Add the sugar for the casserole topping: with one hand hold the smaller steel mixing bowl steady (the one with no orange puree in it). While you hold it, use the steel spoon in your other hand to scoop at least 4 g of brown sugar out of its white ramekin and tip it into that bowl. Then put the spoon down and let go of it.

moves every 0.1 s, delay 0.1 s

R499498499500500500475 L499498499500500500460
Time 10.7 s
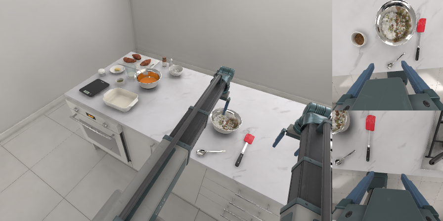C544 R640674365500600500586500448080e626611343 L573674430500600500586500448080e560611408

R501498505502499499500 L500498497500502501460
R503498515505498498500 L500498493499506502460
R504497527509496497500 L500498488499510503460
R506496537513495496500 L500498485499513505468
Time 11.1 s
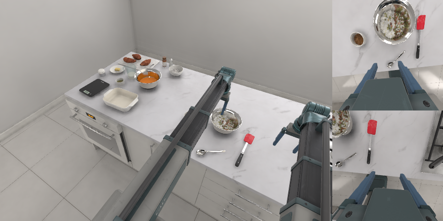C544 R641674370502600505587501450066e626611344 L573674428498600499582501443053e561611407

R507493544515494495500 L501497482498515506500
R509490550517494494500 L502496480497517507500
R509487552518494494500 L502496479496518507500
R508484551518495493500 L502496480496519507500
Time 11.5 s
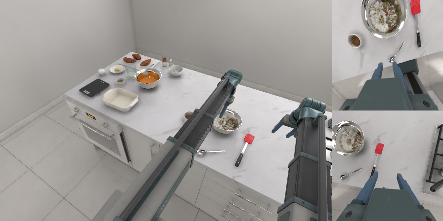C544 R645671390508596528591504459055e626611350 L574674420488599497566506425028e566611402

R507481550518495493500 L502495481496519507500
R507479550518496493500 L501495481496518507500
R508476549518496492500 L502494481495518507500
R508474547518497492500 L502494481495518507500
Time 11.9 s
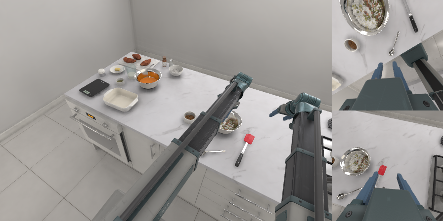C544 R648664413515584552594505467055e627611357 L575672412477597496542506409028e573611395

R508473541516498493500 L502493482495517507500
R507474535515498493500 L502493484495515507500
R505476528513499494500 L502494487496513505500
R503480521510500495500 L501495490497510504500
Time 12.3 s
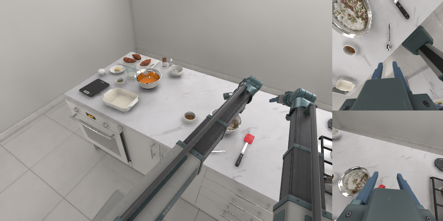C544 R652655429520570569596502470055e627611363 L576670406467594496520503402028e580611389

R502486512506500496500 L500495493498506503500
L499497497499502501500
R500496499501500500500 L499498499
hold
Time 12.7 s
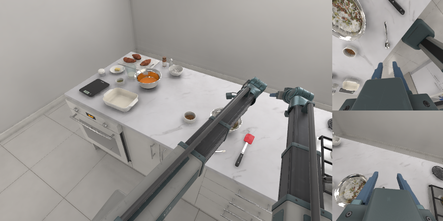C544 R653650435523562575596500471055e626611365 L576669403463593496510500401028e583611386

hold
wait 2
R499497498 L498498499
hold
hold
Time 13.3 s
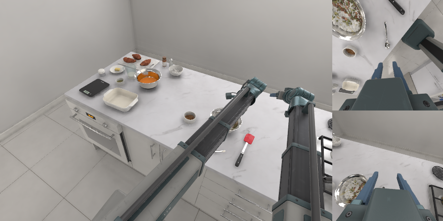C544 R653650434523561575596500471055e626611365 L576669403463593496510500401028e582611386

hold
R499498499
R499500499 L500500499
R499505499e501507501 L500505499e501507501
R499510500e501513501 L499511499e501513501
R499515500e501517501 L499515499e501517501
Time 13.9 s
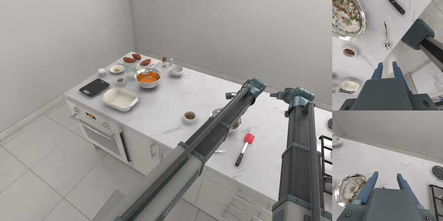C544 R653650434523562575596500471055e626611365 L576669403463593496510500401028e582611386

R499519499e501519501 L499519499e500519501
R499522499e501522502 L499523499e499522501
R499526499e502522503 L499527499e497522501
R499525499e502522503 L499526499e498522501
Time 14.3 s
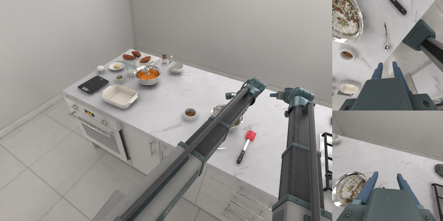C544 R653650435523562575596500471055e626611365 L576670403463593496510500401028e582611386

R499524499e501522502 L500526499e500522501
R499522499e501522501 L500525499e501522501
R499521499e501522500 L499524499e501522501
R500523499e501522501 L499526499e500522501
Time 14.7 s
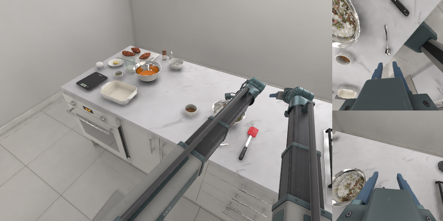C544 R653651435523563574596500471055e626612366 L576670403464593496510500401028e581612386

R500523499e502522502 L500525499e500522501
R499523499e501522501 L499525499e500522501
R499522499e501522501 L499525499e500522501
R499522499e501522501 L499525499e500522501
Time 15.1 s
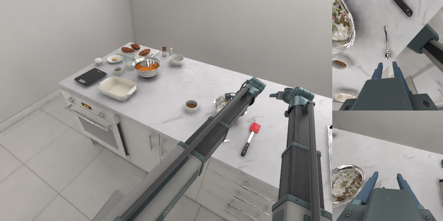C544 R653651434523563574596500471055e626611366 L576670403464593496510500401028e581611386

R499522499e501522501 L500524499e501522501
R500523499e501522501 L500525499e500522501
R500522499e501522501 L499524499e500522501
R499522499e501522501 L499525500e500522501
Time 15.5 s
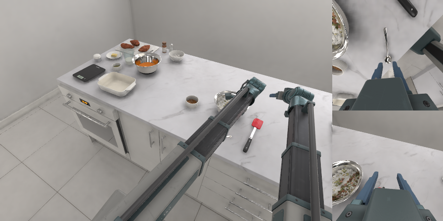C544 R653651435523563574596500471055e626611366 L576670403464593496510500401028e582611386

R499523499e501522501 L499525500e500522501
R499522499e501522501 L500524499e501522501
R499522499e501522501 L500524499e501522501
R499522499e501522501 L499524499e500522501
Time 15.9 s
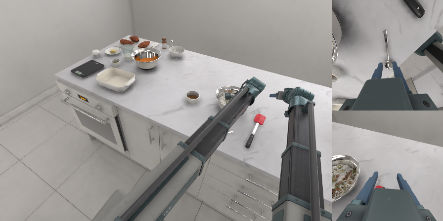C544 R653651434523563574596500471055e626611366 L576670403464593496510500401028e582611386

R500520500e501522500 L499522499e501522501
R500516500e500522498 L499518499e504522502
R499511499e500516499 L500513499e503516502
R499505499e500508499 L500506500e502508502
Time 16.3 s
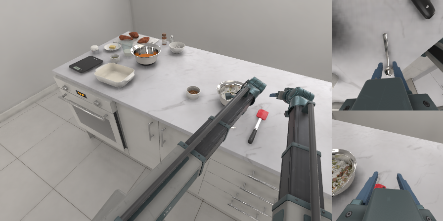C544 R653650435523562575596500471055e626611365 L576670403463593496510500401028e582611386

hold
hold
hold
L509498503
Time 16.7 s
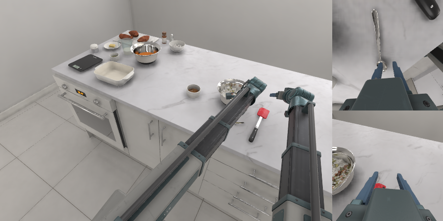C544 R653650435523561575596500471055e626611365 L576669403463593496510500401028e582611386

L519498507500501500500
L523498510
L520498509500501500500
R499497499 L511498505
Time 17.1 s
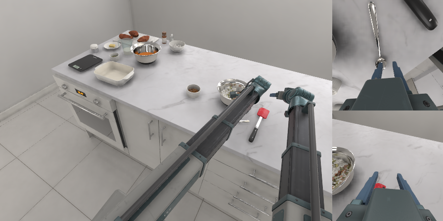C544 R653650435523562575596500471055e626611365 L583669406462593496509500400028e589611390

L503498501
hold
hold
R506498495 L505498503503501500500
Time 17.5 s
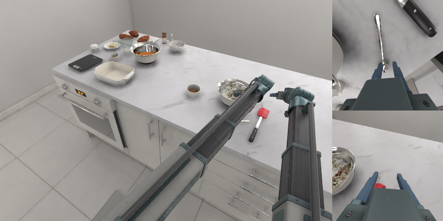C544 R653650435523561575596500471055e626611365 L586669407462593497509500400028e592611391

R513498491500502500500 L512498506506502500500
R519498488500503500500 L517497507507502501500
R521498487500503500500 L518497508507502501500
R524498485500503500500 L518497507507502500500
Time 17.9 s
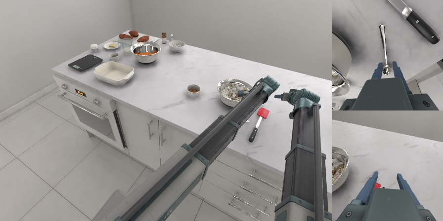C544 R659650431525562575595500468055e630611363 L591669410462592505506508401028e596611389

R525497485500504500500 L514497506507502500500
R521497487 L508497503
R515497490500502500500
R508498495
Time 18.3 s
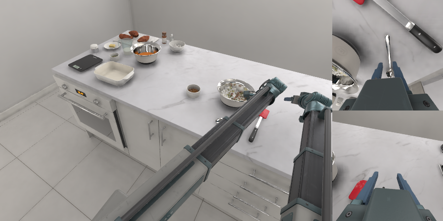C544 R669650425528561574593500464055e637611358 L597669413462592513504515401028e602611387

hold
hold
R499497499
hold
hold
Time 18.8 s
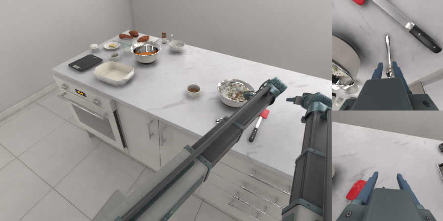C544 R671650424529561573593500463055e638611357 L597669412462592513504515401028e602611387

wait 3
R499500500 L499500500
R499506500e499509501 L499506500e500509500
R499512500e499515501 L499513499e500515500
R499514499e499517500 L499515499e500517500
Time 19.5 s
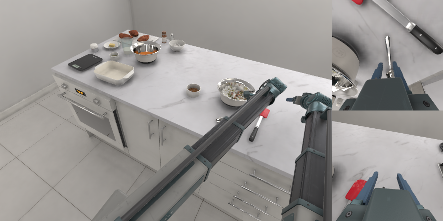C544 R671650425529562573593500463055e638610358 L597669413462592513504515401028e602610387

R499509499e499512500 L499510499e501512500
R499502499
hold
hold
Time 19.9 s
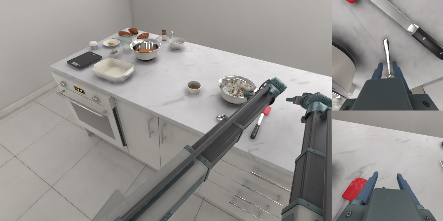C544 R670650425529561573593500463055e638611357 L596669412462592513504515401028e602611387

L500498500
hold
L499498500500500500472
L499498499
hold
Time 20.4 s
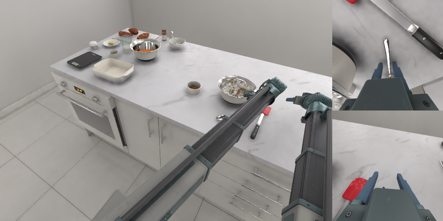C544 R670650425529562573593500463055e638611357 L597669413462592513504515401028e602611387

hold
hold
hold
hold
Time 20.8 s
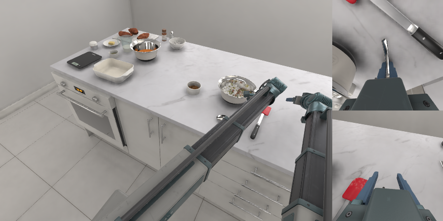C544 R670650425529562573593500463055e638611358 L597669412462592513504515401008e602611387

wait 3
L500498495496500501500
L500498491492500502500
L500498489490500502500
L499498489490500501515
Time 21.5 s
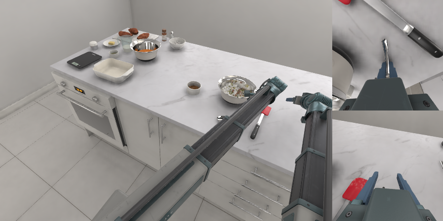C544 R670650425529562573593500463055e638611358 L597669411461592507504510401008e603611389

L499498493493500500511
hold
hold
hold
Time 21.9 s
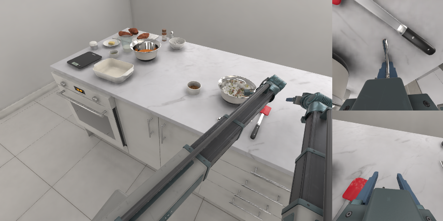C544 R670650425529562573593500463055e638611358 L597669408460592498504500400015e604611391

L499498499
hold
L499500499500500498500
L499501499500500497500
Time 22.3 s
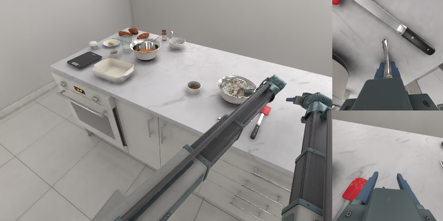C544 R670650425529562573593500463055e638611357 L597669408460592498504500400019e603611391

L499500500
L499499500501500499500
hold
L499498499500500500500
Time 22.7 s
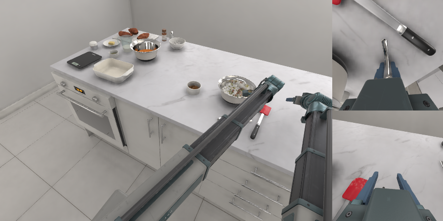C544 R670650425529562573593500463055e638611357 L597670408463593499504500400019e602611391

L500498500500500500482
hold
hold
L499498499
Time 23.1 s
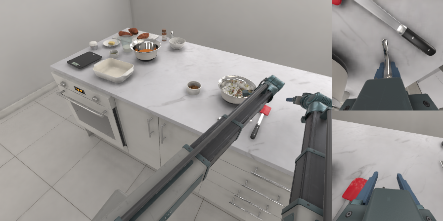C544 R670650425529562573593500463055e638611357 L597670408463593499504500400016e602611391

hold
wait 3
R499495499 L499496499
R499489499e499492501 L499490499e501492502
R499481499e499484501 L499481500e501484502
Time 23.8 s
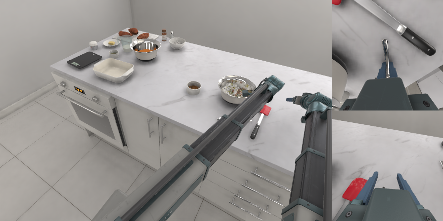C544 R670650424529562573593500463055e638611357 L597670408463593499504500400008e602611391

R499474500e499479500 L499474500e503479502
R499470500e499478499 L499470499e505478502
R499470499e499478498 L500470499e505478502
R500470499499500500500e499478499 L500470500e504478502
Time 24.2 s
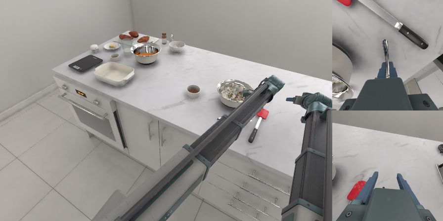C544 R670649425529561574593500463055e638611357 L597669408462593499504500400008e602611391

R500474499e500478501 L499472500e501478502
R499480499e501479503 L499478499e497479501
hold
hold
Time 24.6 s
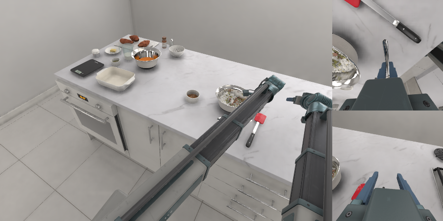C544 R670650424529561574593500463055e638611357 L597670408463593499504500400008e602611391

hold
hold
hold
R497498501 L493496501503497502500
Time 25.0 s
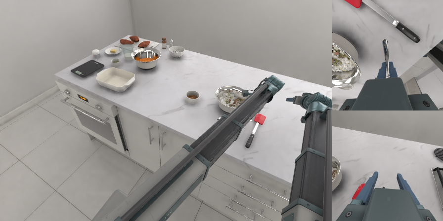C544 R670650424529561573593500463055e638611357 L597670408463593499504500400008e602611391

R494499503 L486495503506494503500
R490499505499499500500 L480494504509491504500
R488500506499498500500 L476492504511489505500
R487500507498498501500 L472490506513487506500
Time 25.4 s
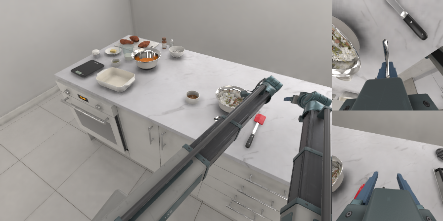C544 R668650426528562573593500464055e636611359 L591668409458591504514511402008e599611389

R485501508498498501500 L469489508516486506500
R482501509498498501500 L466487511519484506500
R481501509498497501500 L465485513521482506500
R480501510498497501500 L466484516523482504500
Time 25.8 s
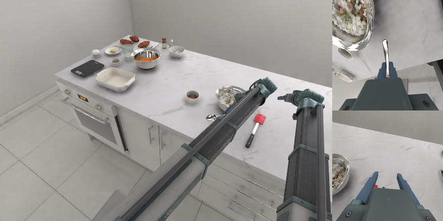C544 R661652430525564572594500467055e633611363 L577664414448584516534537413008e592611386

R481501510498497501500 L469484519524483502500
R481501509498497500500 L471485522524483500500
R481501509498497500500 L474485524524483498500
R482502510498498501500 L478487527524484496500
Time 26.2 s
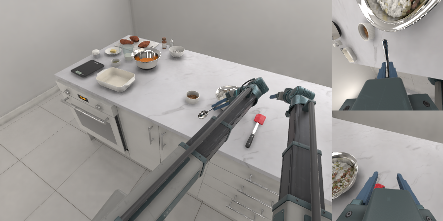C544 R653653435521567571596500471055e628611367 L564659423441575529553563443008e584611385

R483502510498498501500 L481488531524485494500
R482501510498497501500 L484489534524486492500
R481501509498497501500 L485490537524486490500
R482501508498497500500 L485491539523486488500
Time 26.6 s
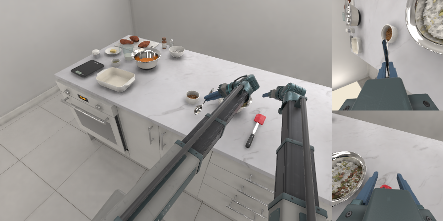C544 R645655439518569570597500475055e623611372 L556654437440569542569570482008e578611390

R482501508498498500500 L485492539522487487500
R482502509498498501500 L485492539522487486500
R483502508497497501500 L485492538522487485500
R483501508498497500500 L484492538521487484500
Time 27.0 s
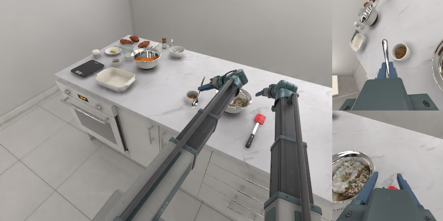C544 R638656443515572568598500478055e619611377 L550652455444565552582554520008e571611400

R482501509498498500500 L483492538521487484500
R483501508498498500500 L484492535519488485500
R486500507498498500500 L486493531516489486500
R488500505 L489493526514491488500
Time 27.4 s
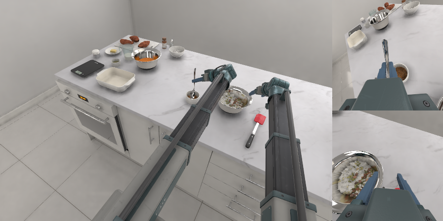C544 R631658447512574566598500482055e614611382 L543650471448561560584524548008e563611410

R490500503499499501500 L491493523512493489500
R492499502499499501500 L492494518509494491500
R494499503499499500500 L494495513507495493500
R496498501 L497496506
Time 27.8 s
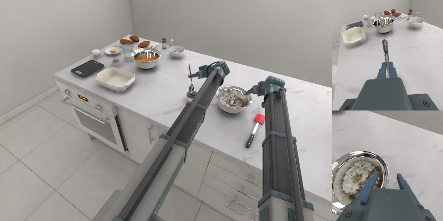C544 R626659449511575565599500483055e611611385 L539648481451559564581503559008e558611418

L499497501501500499500
hold
hold
hold
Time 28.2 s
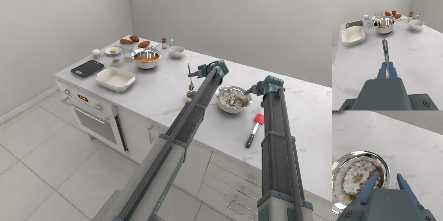C544 R626659450511576565599500484055e610611385 L538648482452558565580500560008e557611419

hold
hold
R501497499
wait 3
R500502499497500501500
R500506499494500501500 L500497499
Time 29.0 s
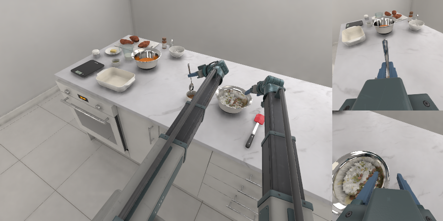C544 R626659450511576564599500484055e610611385 L539648482451558565580500560008e557611419

R500509499491500501500 L500497499
R499511498490500502500
R499510498490500502500
R500508499491500501500
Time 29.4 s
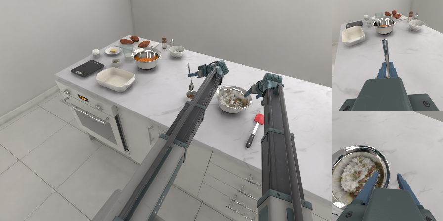C544 R626664449509584554599500484055e612611391 L539648482451558565580500560008e557611419

R500505499493500501500
R500502499495500501500
R500500498
hold
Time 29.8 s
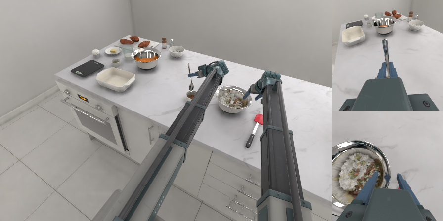C544 R626667449507589545599500484055e613611397 L539648482452558565580500560008e557611419

hold
R500498500501500500497
hold
R500498499
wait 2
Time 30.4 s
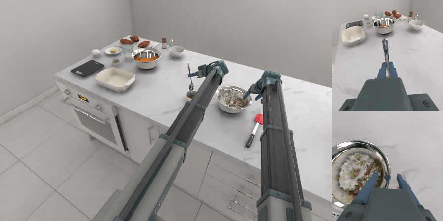C544 R626667449507589545599500484054e613611397 L539648482452559565580500560008e557611419

R499498499500500500497
hold
R500498499500500500497
R500498499
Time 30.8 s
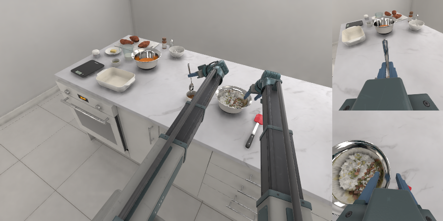C544 R626667449507589545599500484046e613611397 L539648482452559565580500560008e557611419

R500498499500500500497
hold
R500498499501500500497
hold
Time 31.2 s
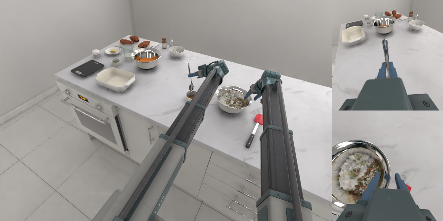C544 R626667449507589545599500484040e613611397 L539648482452558565580500560008e557611419

R500498499500500499497
hold
R499498499501500500497
hold
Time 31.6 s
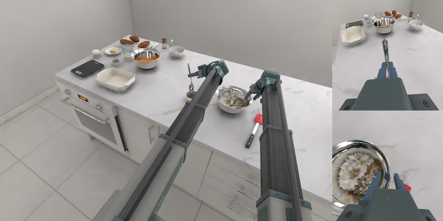C544 R626667449508589545599500484034e613611397 L539648482452559565580500560008e557611419

R500498499500500500497
hold
R500498499500500500497
hold
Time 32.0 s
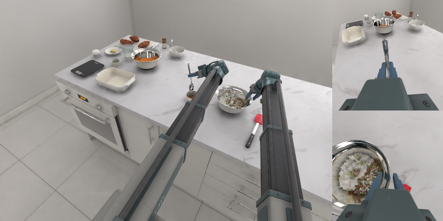C544 R626667449508589545599500484031e613611397 L539648482452558565580500560008e557611419

R500498499501500500497
hold
R501498499501500500497
hold
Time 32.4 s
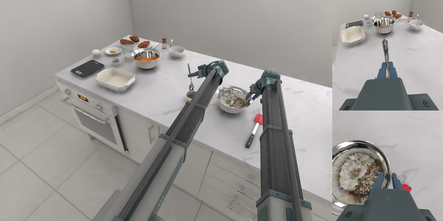C544 R626667449507589545599500484022e613611397 L539648482452559565580500560008e557611419

R501499498500500500497
hold
R501498499500500499497
hold
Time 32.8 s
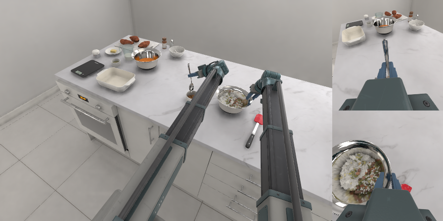C544 R626667449507589545599501484020e613611397 L539648482452559565580500560008e557611419

R501499499500500499497
R501499499500500500497
R501499499500500499497
R501499499500499499497
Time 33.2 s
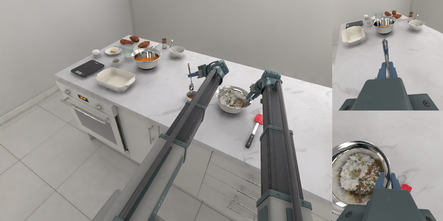C544 R626667449507589546599501483018e613611397 L539648482452559565580500560008e557611419

hold
R501500499500500499497
hold
hold
L496510504495500496500
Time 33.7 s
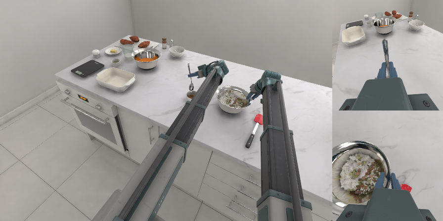C544 R626667450507589546599501483018e613611397 L539648482452558565580500560008e557611419

L492521509490500492500
L490526511487500490500
R500499499 L492525509486500489500
L494523507486500489500
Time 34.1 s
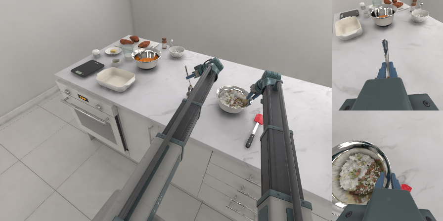C544 R626667450507588546599501483018e613611397 L536655486458570557580500560008e552611427

L497520505486500490500
L498516503488500491500
L498512501490500492500
L499508500492500494500
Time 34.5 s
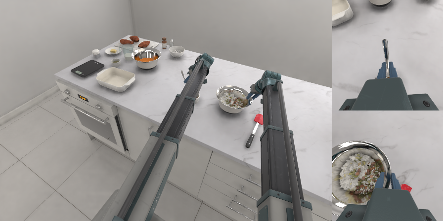C544 R626667449507588546599501483018e613611397 L534665488469586542580500560008e544611439

L500505500494500496500
L500503499495499496500
L500503496496498496500
L501502494496496497500
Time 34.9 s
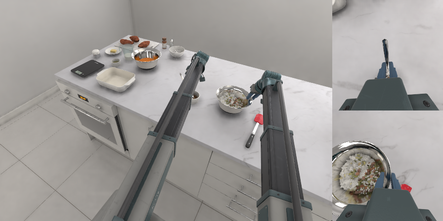C544 R626667449507588546599501483018e613611397 L534668488476591533579500561008e540611444

L501501493497494498500
L500500492498492498500
L500499491498491498500
L501499491498491499500
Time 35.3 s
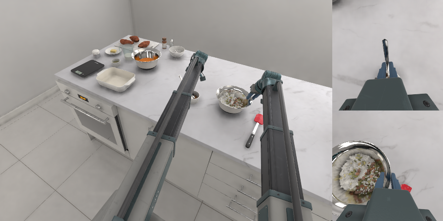C544 R626667449507588546599501483018e613611397 L534670486477593527575499566008e540611445

L501499492498491499500
L501499492499491499500
L501499493499491498500
L501500493498491497500
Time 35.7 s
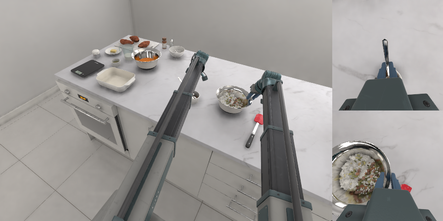C544 R626667449507588546599501483018e613611397 L534670482475594521564500577008e541611445

L499501494497491496500
L498502496496492494500
L496503498495493492500
L495502499495494491500
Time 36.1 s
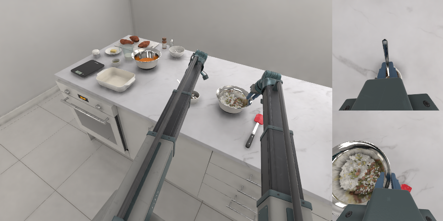C544 R626666449507588546599501483018e613611397 L534672480478597514553500585008e539611447

L495502499495494492500
L495501498496494492500
L495500497496494491500
L495499497496493491500
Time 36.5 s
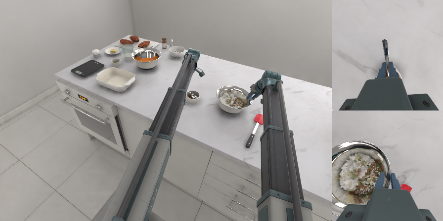C544 R626667449507588546599501483018e613611397 L532674480489599506545500589008e531611452

L496498497496493491500
L494497497495492489500
L492496496495492486500
L490494498495494485500
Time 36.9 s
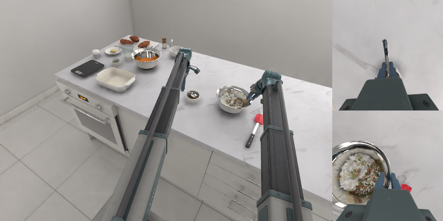C544 R626667449507588546599501483018e613611397 L529674479504600499535500594008e521611455

L492492499495497486500
L501491497496498486500
L512489493496497486500
L522487488496497486500
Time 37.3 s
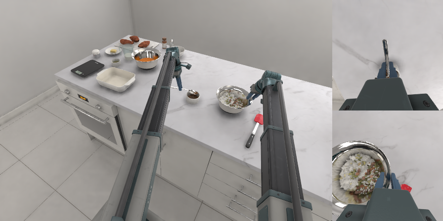C544 R626666449507588546599501483018e614611397 L527672478526596492529500596008e507611458

L528485484496497486500
L533484481497496486500
L537484480497495487500
L539488480498495492500
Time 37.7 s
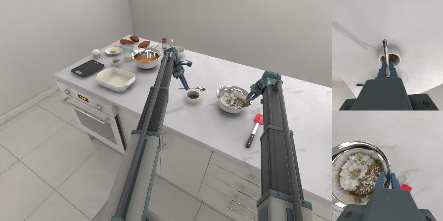C544 R626666449507588546599501484018e614611397 L538666472546588489523500597008e506611454

L538494480499495497500
L538497479500495500500
L538498479500495500500
L535498481500495500500
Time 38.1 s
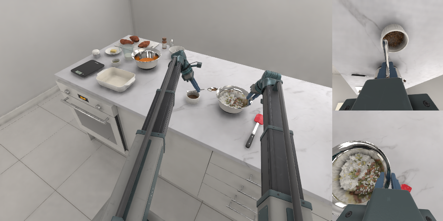C544 R626666449507588546599501483018e613611397 L553664464553584491517500599008e516611444

L531498484500496500500
L525498488501497500500
L518498491501498500500
L510498494500499500500
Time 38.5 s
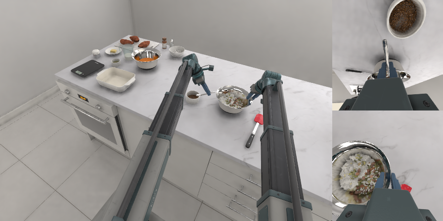C544 R626666449507588546599501483018e613611397 L569664456554584495509500600008e528611435

hold
hold
hold
hold
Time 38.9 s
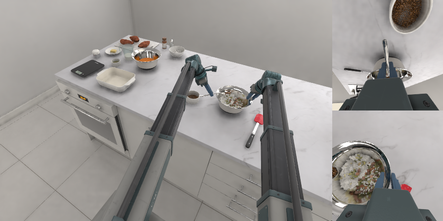C544 R626666449507588546599501483018e613611397 L571664455554584495509500600008e530611434

hold
L505498506509507499500
L509496512519514498500
L511495515524518498500
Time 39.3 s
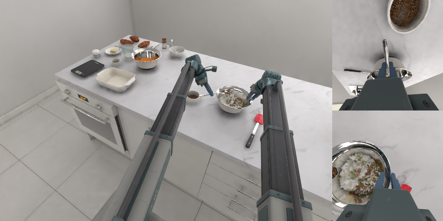C544 R626666449507588546599501483018e613611397 L572664456554584497513495599008e530611434

L512492515526520498500
L516490515528522499500
L520489514529522500500
L521488513529523501500
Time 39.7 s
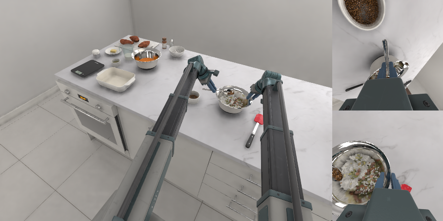C544 R626666449507588546599501483018e613611397 L578662463558580513540458582008e533611431

L520487511529524501500
L519487509528524502500
L518486506528524502500
L518485504527524502500
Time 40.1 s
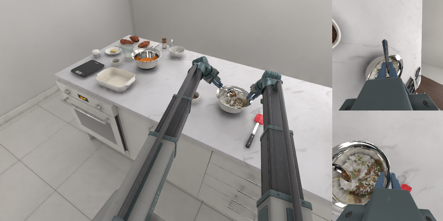C544 R626666450507588546599501483018e613611397 L586657468563573525563433538008e538611429

L517485501527525502500
L516484498526525501500
L515484496525524500500
L513485494522523500500
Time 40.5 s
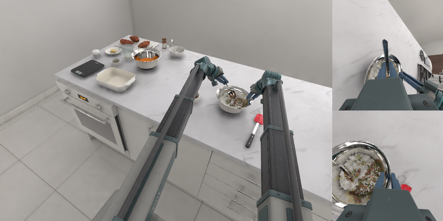C544 R626666449507588546599501483018e613611397 L594651469572564527569430484008e540611428

L510485493519520499500
L507487493515516498500
L505491494511511499500
L502495497506506500500
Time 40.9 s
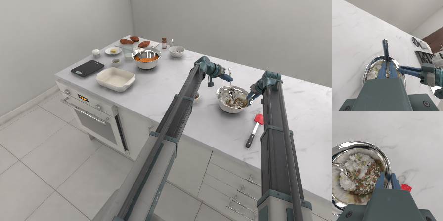C544 R626666449507588546599501483018e613611397 L598646467580556522558439446008e539611429

hold
hold
hold
hold
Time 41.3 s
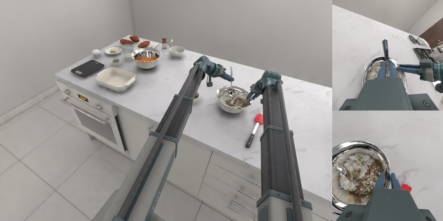C544 R626666449507588546599501483018e613611397 L599645466581554521554442439008e539611429

hold
hold
hold
L499491499501504497500
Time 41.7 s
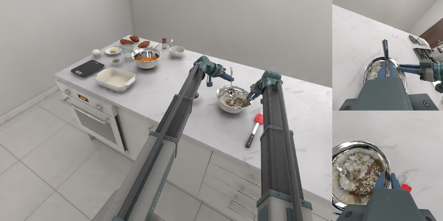C544 R626666449507588546599501483018e613611397 L599645466581554521555442440008e539611429

L497483499503508492500
L491474499507512488500
L485468499511514486500
L477469501515516487500
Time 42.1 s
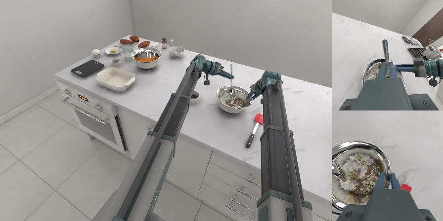C544 R626667449507588546599501483018e613611397 L597639466588545515542441431008e534611433

L471476503519516491500
L466490505521516497500
L463504506522515504500
L461517506521514509500
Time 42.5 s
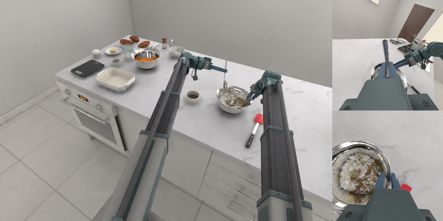C544 R626666449507588546599501484018e613611397 L585631467595531502516458410008e519611441

L461524506520513513500
L462527505517512514500
L464526504514511514500
L470521503511509512500
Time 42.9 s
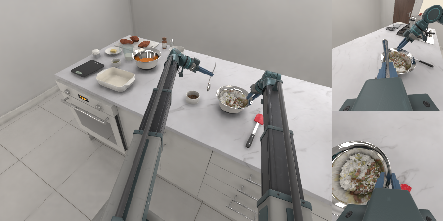C544 R626666449507588546599501483018e613611397 L568640470588546495501488401008e508611448

L478515501507507509500
L489507500503504505500
L497501499501501502500
L500499499
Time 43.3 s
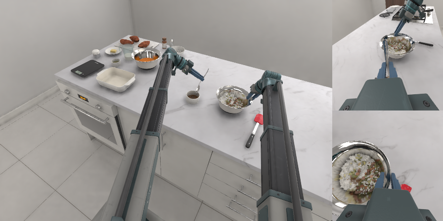C544 R626666449507588546599501483018e614611397 L558648471581558492491499400008e504611451

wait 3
L501498499
hold
L501498499
hold
hold
L507509496501504506500
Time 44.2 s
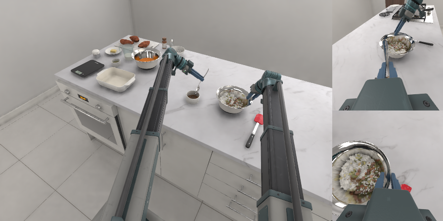C544 R626666449507588546599501484018e613611397 L558648471581558492491499400008e504611451

L513519493502507513500
L512519494502507513500
L507515495502506511500
L505512496502505509500
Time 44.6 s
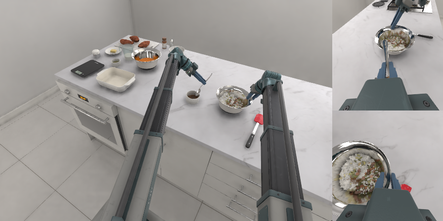C544 R626667449507588546599501483018e613611397 L562654469572568488484500401008e512611452

L506512496502505510500
L506515494503506512500
L506518492504508515500
L503516493504508515500
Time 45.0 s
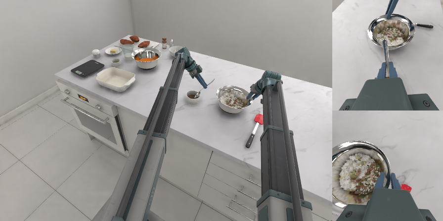C544 R626666449507588546599501483018e613611397 L564661468559579485475500403008e521611453

L502512494504507512500
L500508495503506509500
L500505496503505507500
L498504497502506506500
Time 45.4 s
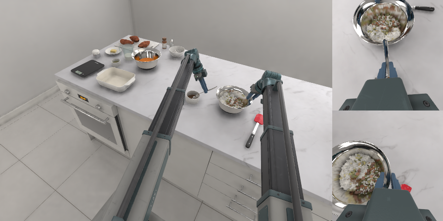C544 R626666449507588546599501483018e613611397 L565667465542589484465499406008e531611451

L496503496502507505500
L494502496502508504500
L493501496502508503500
L493500497501509503500
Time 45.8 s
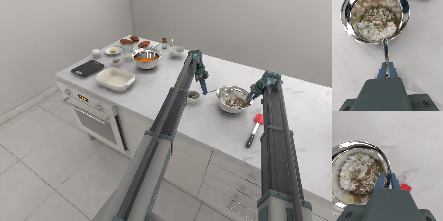C544 R626666449507588546599501483018e613611397 L563669464533593483455499410008e535611450

L493500497501509503500
L493499498501509502500
L493499498502509501500
L492499499502509502500
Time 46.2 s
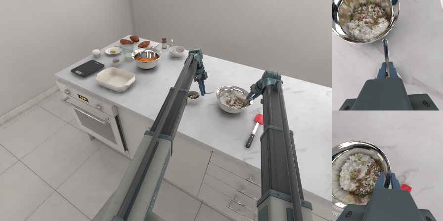C544 R626666449507588546599501483018e613611397 L560670463528594480444499417008e535611451

L493499499501509502500
L494500499502509503500
L494501498504509504500
L498502496505508505500
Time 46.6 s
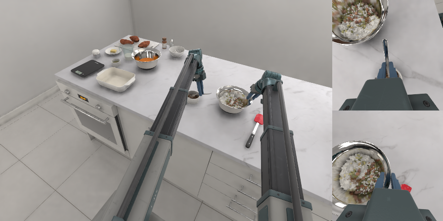C544 R626666449507588546599501484018e613611397 L557671463523595479434499425008e535611452

L500502495507506506500
L501502495507506507500
L501502495507506507500
L500501495508507506500
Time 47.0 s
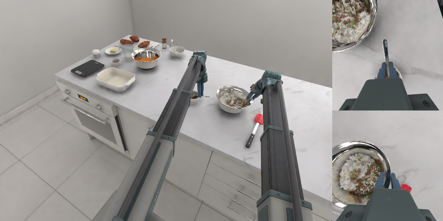C544 R626666449507588546599501483018e613611397 L556673461512598485425499433008e540611446

L499500494508508506500
L498499493508508506500
L499499493508508506500
L498498493508508505500
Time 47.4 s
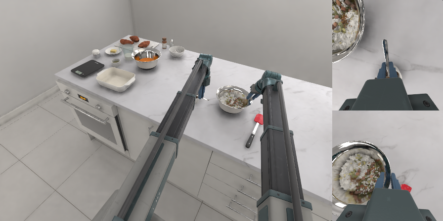C544 R626666449507588546599501483018e613611397 L556674459502600496418500442008e545611438

L497497493507508504500
L497497493507509503500
L498496493507509504500
L497496493507509504500
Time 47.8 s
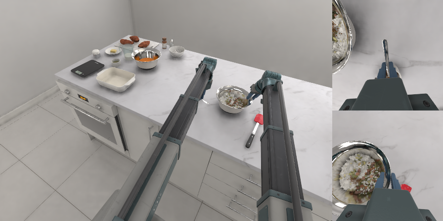C544 R626666449507588546599501483018e613611397 L555674456496600508412500453008e547611428

L496495493507509503500
L495495493507509502500
L497494492507509503500
L502492491510508503500
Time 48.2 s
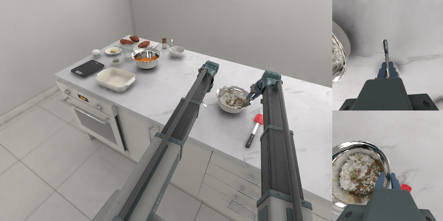C544 R626666450507588546599501483018e613611397 L553673453493598519406500466008e547611418

L507491490512506503500
L506493493508503502500
hold
R500499499499499499497 L500498500
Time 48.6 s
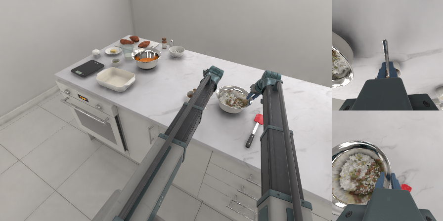C544 R626666450507588546599501483018e613611397 L555670450491594533403500474008e549611407

hold
hold
hold
hold
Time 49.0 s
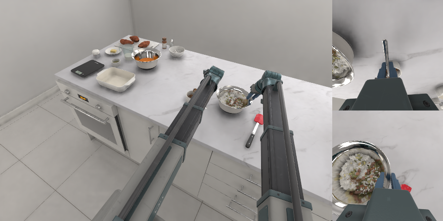C544 R626666450507588547599501484018e613611397 L555670450491594533403500474008e549611407

hold
L509493492506505502500
L517488485512509503500
R500499499 L518487483512509502500
L514489487509508501500
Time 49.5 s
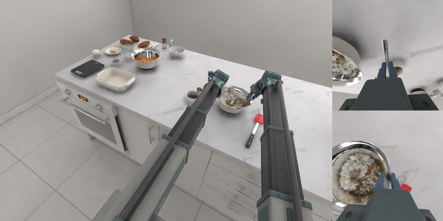C544 R626666450507588547599501484018e613611397 L559667446492589544402500483008e551611399

L513491489507508501500
R500499499499500499500 L514491489506508501500
L520494484504510500500
L525497480502513500500
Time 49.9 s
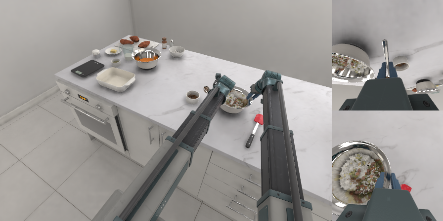C544 R626667450507588546599501484018e613611397 L565664442496585553400500493008e554611388

L527498477501515500500
L528499477500515499500
L528499478500515499500
L528499479500514500500
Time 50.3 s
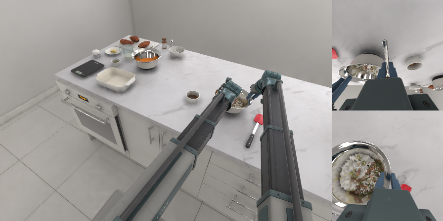C544 R626667450507588546599501484018e613611397 L578664431509584553401500517008e557611379

L524499481500513500500
L520499485500511500500
L515499488500509499500
L512499491500506499500
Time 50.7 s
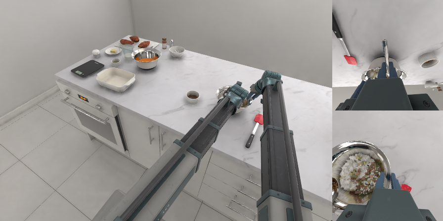C544 R626667450507588546599501484018e613611397 L588664424518584551406500534008e560611373

L507498495500503500500
hold
hold
hold
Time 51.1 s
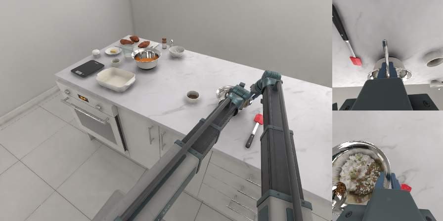C544 R626667450507588546599501484018e613611397 L590664422521584550408500538008e561611372

hold
L503499503496498492500
L506497507492496483500
R500500499499500499497 L506495507489495478500
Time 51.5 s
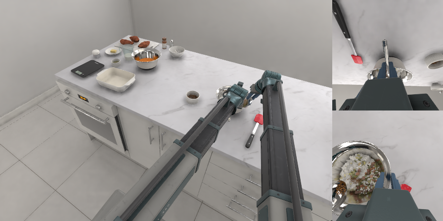C544 R626667450507588546599501484018e613611397 L591664423527584547407509536008e560611373

L505493505487495477500
L507491507484495478500
L510489511481495479500
L509489511479495481500
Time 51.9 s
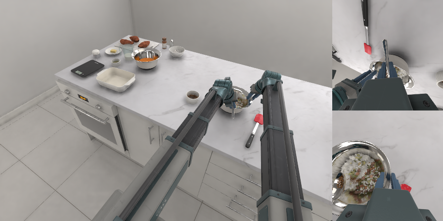C544 R626666450507588546599501484018e613611397 L595661427551580532414546523008e550611383

L507488509477495483500
L505487507476495485500
L505486506475494487500
L504486507475493489500
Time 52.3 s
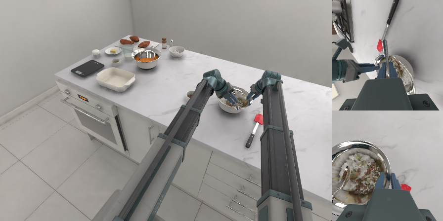C544 R627667450507589546599501484018e613611397 L597657430567573512426567499008e544611400

L504486507475493491500
L503485508476493493500
L502484509477492494500
R499499500 L502485509479492494500
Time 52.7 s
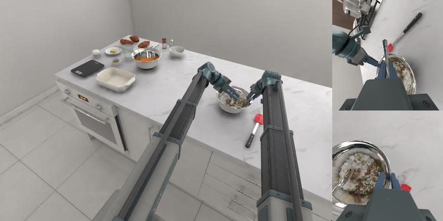C544 R627667450507589546599501484018e613611397 L599651434576564494438570465008e541611415

L502485508481493495500
L501488507485495497500
L500492506489498498500
L500495503
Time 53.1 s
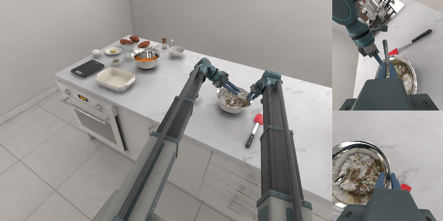C544 R627667450507588546599501484018e613611397 L600646438582556485448561440008e539611424

hold
L500499499500500500500
hold
hold
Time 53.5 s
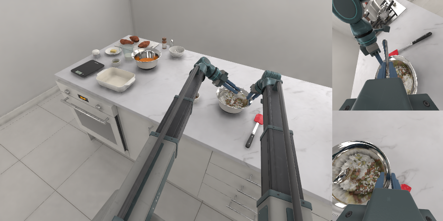C544 R627667450507588546599501484018e613611397 L600645439582554482448558437008e539611426

hold
L497492503496498497500
L493484508491496494500
L487476514485495491500
L481471518481494490500
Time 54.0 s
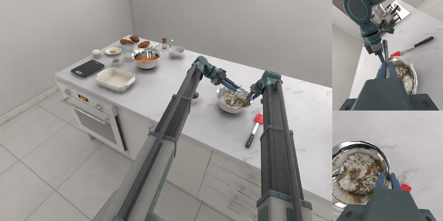C544 R627667450507588546599501484018e613611397 L598641441586548481454554430008e536611428

L473473522480493492500
L467480525481493495500
L463492527483494501500
L462505526485494507500
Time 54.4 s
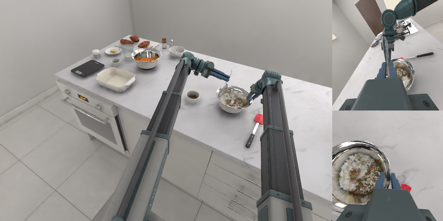C544 R627667450507588546599501484018e614611397 L585632451592533478467535412008e523611439

L462515523488494511500
L461522521490495515500
L462525519491496516500
L465524516492496516500
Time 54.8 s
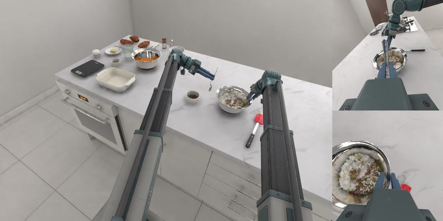C544 R627667450507588546599501484018e614611397 L568639462587545479470512405008e510611449

L471520512494496513500
L478513508496497510500
L488507504
L497502501500500502500
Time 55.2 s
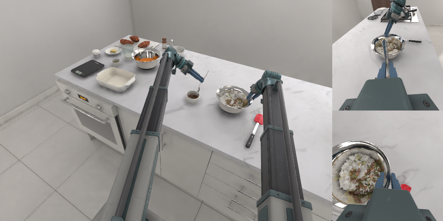C544 R627667450507588546599501484018e614611397 L556647467579557479474500403008e504611455

hold
L501498499
hold
hold
L506510498502500507500
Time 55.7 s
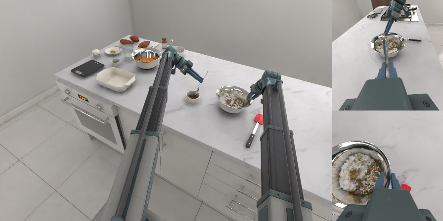C544 R627667450507588546599501484018e614611397 L556648467579558478474500403008e504611455

L512521497503500513500
L515526496504500516500
L513526496505500517500
L510524496505500517500
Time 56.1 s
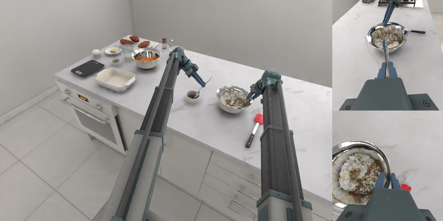C544 R627667450507588546599501484018e613611397 L561657466566573481474499403008e512611453

L507521497505500517500
L504516498504501515500
L502512498503501512500
L501508498503501509500
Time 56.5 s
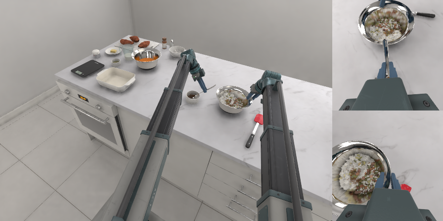C544 R626667450507589546599501484018e613611397 L563666465547587486473499404008e526611449

L501506498502501507500
L501504498502501506500
L500503498501502505500
L497502499501502504500
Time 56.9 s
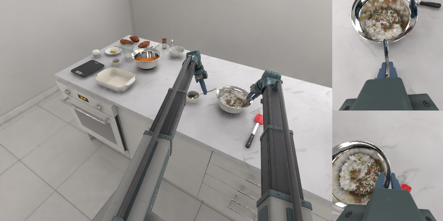C544 R626667450507589546599501484018e613611397 L564669464538592489472500404008e532611447

L496502500501502503500
L496501499501502503500
L496500499501503502500
L495500499501503502500
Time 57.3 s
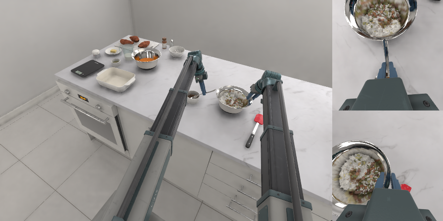C544 R627667450507589546599501484018e613611397 L562670464533594488468499405008e534611447

L495500499501504502500
L495500498501506502500
L494500498501507502500
L494500497501508503500
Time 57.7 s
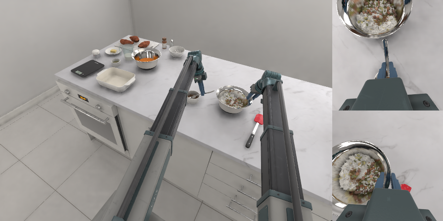C544 R627667450507589546599501484018e613611397 L560671464530595487461500408008e534611447

L495501497502508504500
L498503495503508506500
L500503493504508508500
L501503493505508509500
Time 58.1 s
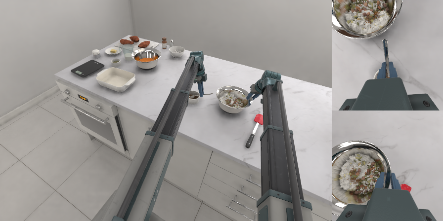C544 R626667450507589546599501484018e613611397 L558672462521597488450500413008e536611446

L500503494505508508500
L499502493506510508500
L498501493506511508500
L498500493506511507500
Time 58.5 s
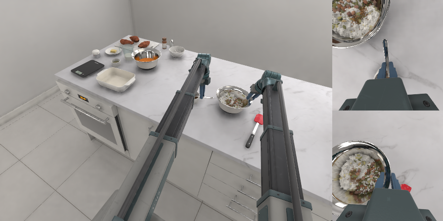C544 R626667450507589546599501484018e613611397 L558674459507600494439500421008e543611440

L498499493506511507500
L496499492507511507500
L496498492507511506500
L496498492506512505500
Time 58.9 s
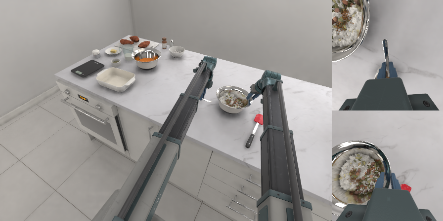C544 R626667450507589546599501484018e613611397 L557674457498600502428500431008e548611432

L497497493506512505500
L496497493506511504500
L495496492506511504500
L494496492507511504500
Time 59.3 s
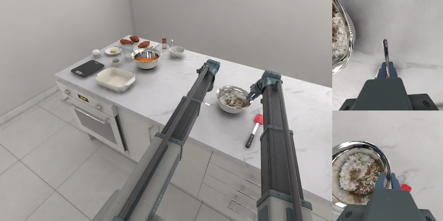C544 R626667450507589546599501484018e613611397 L555673454492599512417500445008e549611423

L496495492507511504500
L501493492509509505500
L506491492511506505500
L505493494508503503500
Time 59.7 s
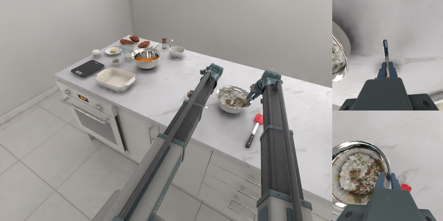C544 R626667450507589546599501484018e613611397 L554671450488596527409500460008e550611413

hold
hold
hold
hold
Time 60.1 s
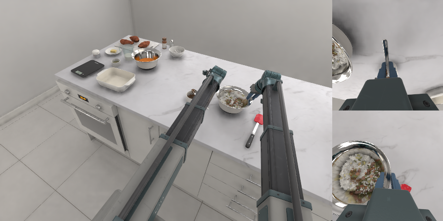C544 R626667450507589546599501484018e613611397 L555670449487594531408500461008e551611407

L506494495506504502500
L512488490512508504500
L516484485514510505500
L517484484513512504500
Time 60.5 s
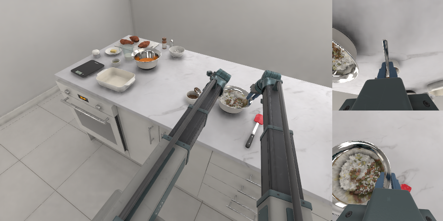C544 R626667450507589546599501484018e613611397 L558667446486589543405500468008e553611400

L520489483509513502500
L522495482503514501500
L522499482500514500500
L522499481500514499500
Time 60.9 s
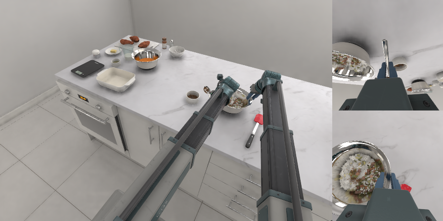C544 R626667450507589546599501484018e613611397 L567664439493584554401500488008e557611386

L521499482500514500500
L521499483500514500500
L521499484500514500500
L521499484500514500500
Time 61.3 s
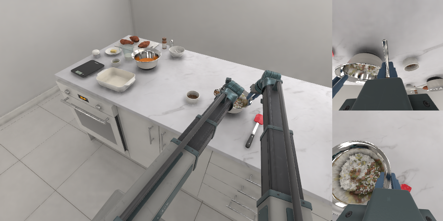C544 R626667450507589546599501484018e613611397 L577664432505584554400500509008e558611378

L520499486500514499500
L519499487500513499500
L517499489500511500500
L514499490500509500500
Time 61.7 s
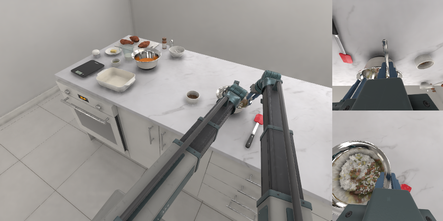C544 R626667450507589546599501484018e613611397 L584664426515584552404500527008e559611374

L511499491500507500500
L509499493500505499500
L505499496500503499500
hold
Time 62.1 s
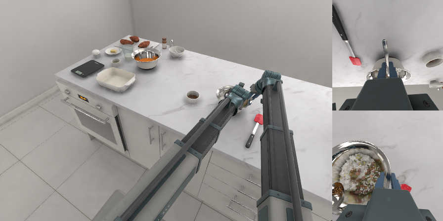C544 R626667450507589546599501484018e613611397 L590664423521584550408501538008e561611372

hold
hold
hold
L504498504497498492500
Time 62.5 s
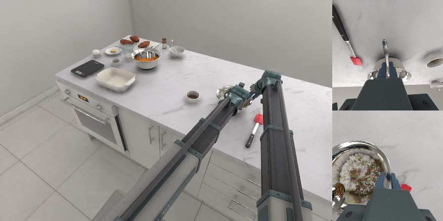C544 R626667450507589546599501484018e613611397 L590664422521584549408501539008e561611372

L507497507493495484500
L507496507489495479500
L506493506486495477500
L507491508484495477500
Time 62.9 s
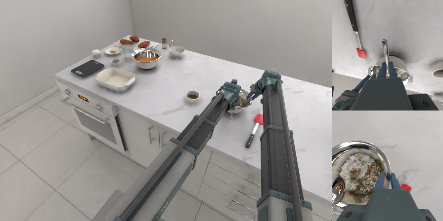C544 R626667450507589546599501484018e613611397 L593663425535583542408523532008e555611378

L509490510481495479500
L509489510479495481500
L508488508478495483500
L506487506476495485500
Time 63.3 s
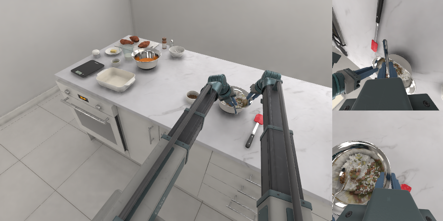C544 R626667450507589546599501484018e613611397 L597659429561577521421560510008e547611392

L505487506475494487500
L504486507475493489500
L504486507475493491500
L503486509476493493500
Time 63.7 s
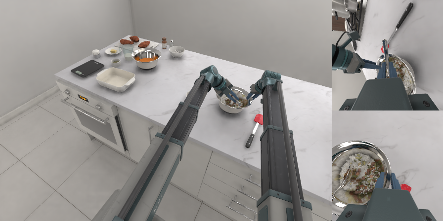C544 R626667450507589546599501484018e613611397 L599654432573568500434571477008e543611407

L503485509477492493500
L502485509479492494500
L502486508481493495500
L502488507485495496500
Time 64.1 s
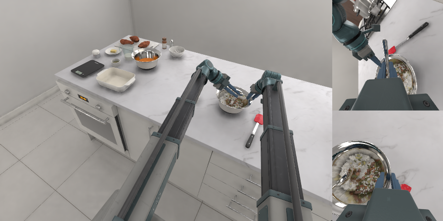C544 R626667450507589546599501484018e613611397 L600648436580559487444564447008e540611420

L501491506490497498500
L500495503495499499500
hold
hold
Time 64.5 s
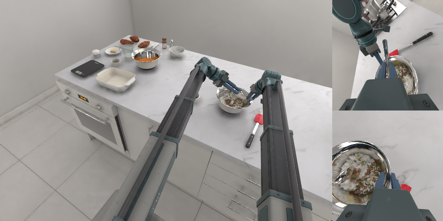C544 R626667450507589546599501484018e613611397 L600645438582554483448558437008e539611426

hold
L500499500
hold
hold
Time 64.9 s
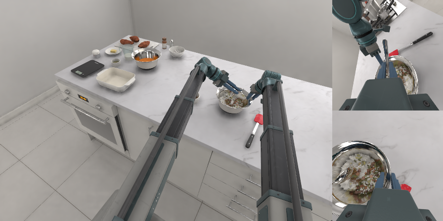C544 R626667450507589546599501484018e613611397 L600645438582555483448558437008e539611426

hold
hold
R500499499500500499537 L500502498503498501500
L501506497507495503500
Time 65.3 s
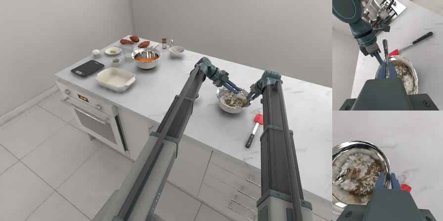C544 R626667450507589546599501484018e613611397 L600646439582555483448558437008e539611426

L501508496511493504500
L499509496515491505500
L497507498518489506500
L495504499520487506500
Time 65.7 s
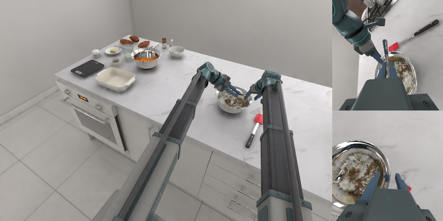C544 R626667449507589546599500484052e613611396 L600650437579561504451566443008e540611414

R499498499 L490500503522485507500
L486497506523484508500
L476497505521484511500
R500497499 L468499500517484514500
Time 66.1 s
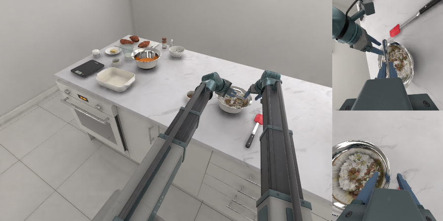C544 R626667449508589546599500484055e613611397 L595651439567563540454577456008e541611394

R503492500505500501500 L462511489507484517500
R507486500511501502500 L461523479495485519500
R517480497515503501500 L468530474487486520500
R526477494516505500500 L479531470483485520500
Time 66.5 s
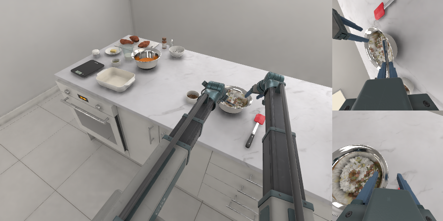C544 R628665450507585552599503483055e614611393 L581656435542571556447570452008e541611378

R533478491514505499500 L494528468481485518500
R534481489512505497500 L507523467481485516500
R529485489508504497500 L518517469482485515500
R515492493504502498500 L522511472485486513500
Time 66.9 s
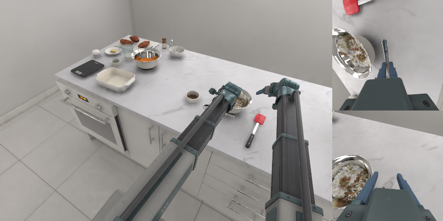C544 R642656446513571569597505476055e622611381 L578669420507592538447536423008e556611376

L516504483491491508500
hold
hold
hold
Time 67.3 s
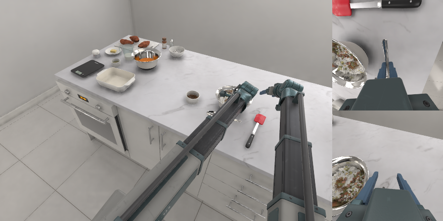C544 R645655445515570570597504475055e624611378 L584671415494596528453522415008e571611378

hold
L499498499
hold
hold
L500498499
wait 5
R502497498 L499498499500500501500
R513495494502501499500 L500499496498498503500
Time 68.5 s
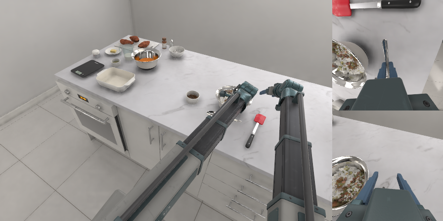C544 R645655445515570570597504475055e624611378 L584671415494596528453522415008e571611378

R525492489503503498500 L502499492496495505500
R532491485504504497500 L503499488495492508500
R532490484504504497500 L503497485494489511500
R530491486504504497500 L501495486494488512500
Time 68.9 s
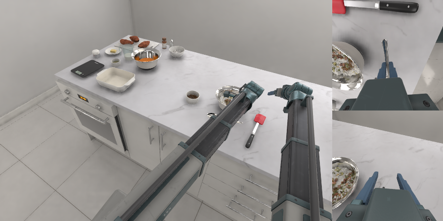C544 R656653440520566572596502471055e630611374 L585672411483596521459512410008e576611379

R526492488503504497500 L501494487495489511500
R520493490502503497500 L501493489496491509500
R513494492502502498500 L501494491498493507500
R506495496 L500495494499496504500
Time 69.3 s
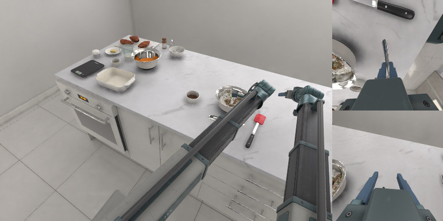C544 R666650436526562574594500467055e636611368 L585670406466593510473501404008e588611381

hold
hold
R499498499
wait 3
L498498500
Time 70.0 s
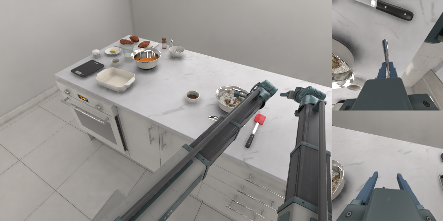C544 R667650435527562574594500466055e637611367 L585669405464593509475499403008e590611381

hold
hold
hold
R500500499 L499500499
R500505499e501508501 L499505499e501508501
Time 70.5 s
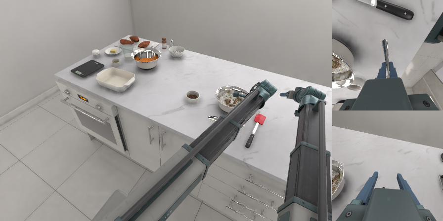C544 R667650435527562574594500466055e637611367 L585669405464593509475500403008e590611382

R499513499e501515501 L499513499e501515501
R499521500e501520502 L500521499e500520501
R499526500e502522504 L500526499e498522502
R499525499e502522503 L499525500e498522502
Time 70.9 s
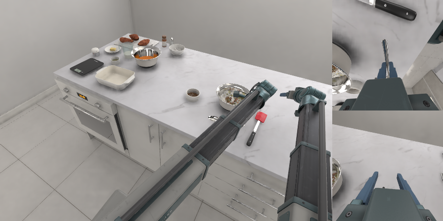C544 R667650435527562574594500466055e637611367 L585670405464593509475500403008e590611382

R499523499e501522501 L499524500e500522501
R499521499e501522501 L500523499e501522501
R500517499e500522499 L500519499e504522500
R500508499e500514499 L499510499e504514500
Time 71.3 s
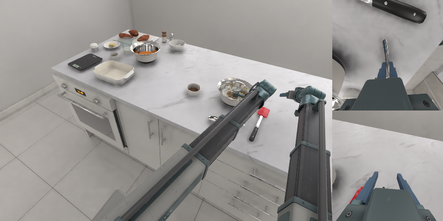C544 R667651435526563573594500466055e637611368 L585670405465593509475500403008e589611382

hold
R499497500
hold
hold
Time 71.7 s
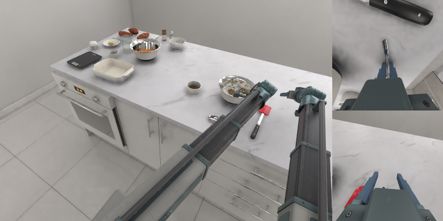C544 R667650435527562574594500466055e637611367 L585669405464593509475500403008e590611381

L499498500500500500526
hold
L500498499
hold
hold
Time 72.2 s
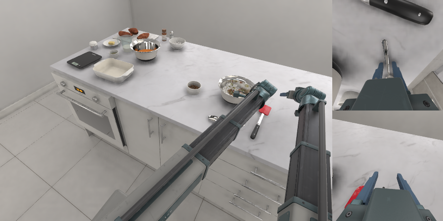C544 R667650435527562574594500466055e637611367 L585669405464593509475499403032e590611382

hold
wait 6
R499497499 L499497499
R499492499e501495500 L499493499e501495501
R499485499e501487501 L499485499e501487501
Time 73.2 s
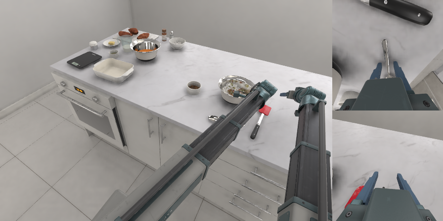C544 R667650435527562574594500466055e637611367 L585669405463593509475499403034e590611382

R499477499e501481500 L500477500e502481501
R499471499e500478499 L500471500e504478501
R500469499e500478498 L499469499e505478500
R500471499e501478499 L499470499e503478500
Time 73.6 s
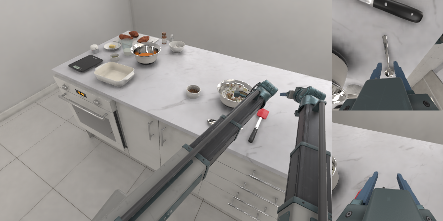C544 R667649435527561575594500466055e637612367 L585669405462592509475499403034e590612382

R499472500e501478500 L499471499e502478501
R499473500e501478501 L499471500e501478501
R499473499e501478500 L499471499e501478501
R499476499e501478501 L499474499e499478501
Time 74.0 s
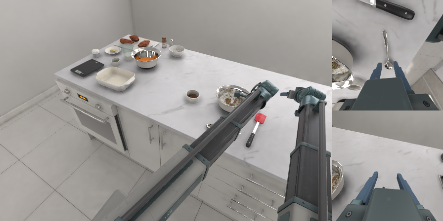C544 R667649435527560575594500466055e637611366 L585669405462592509475499403034e591611381

R499482499e502481503 L499481499e497481502
L499490500
hold
hold
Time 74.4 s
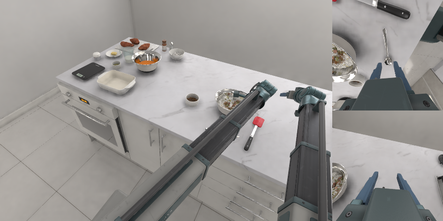C544 R667650435527562574594500466055e637611367 L585669405463593509475499403034e590611382

hold
hold
hold
hold
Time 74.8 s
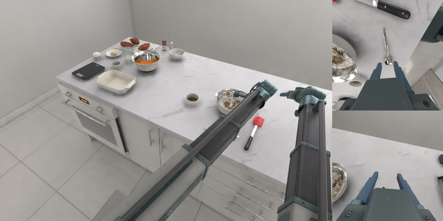C544 R667650435527562574594500466055e637611367 L585669405463593509475499403034e590611382

hold
hold
hold
hold
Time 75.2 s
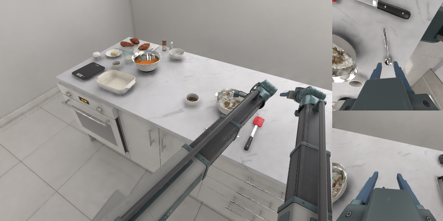C544 R667650435527561574594500466055e637611367 L585669405463593509475499403034e590611382

done
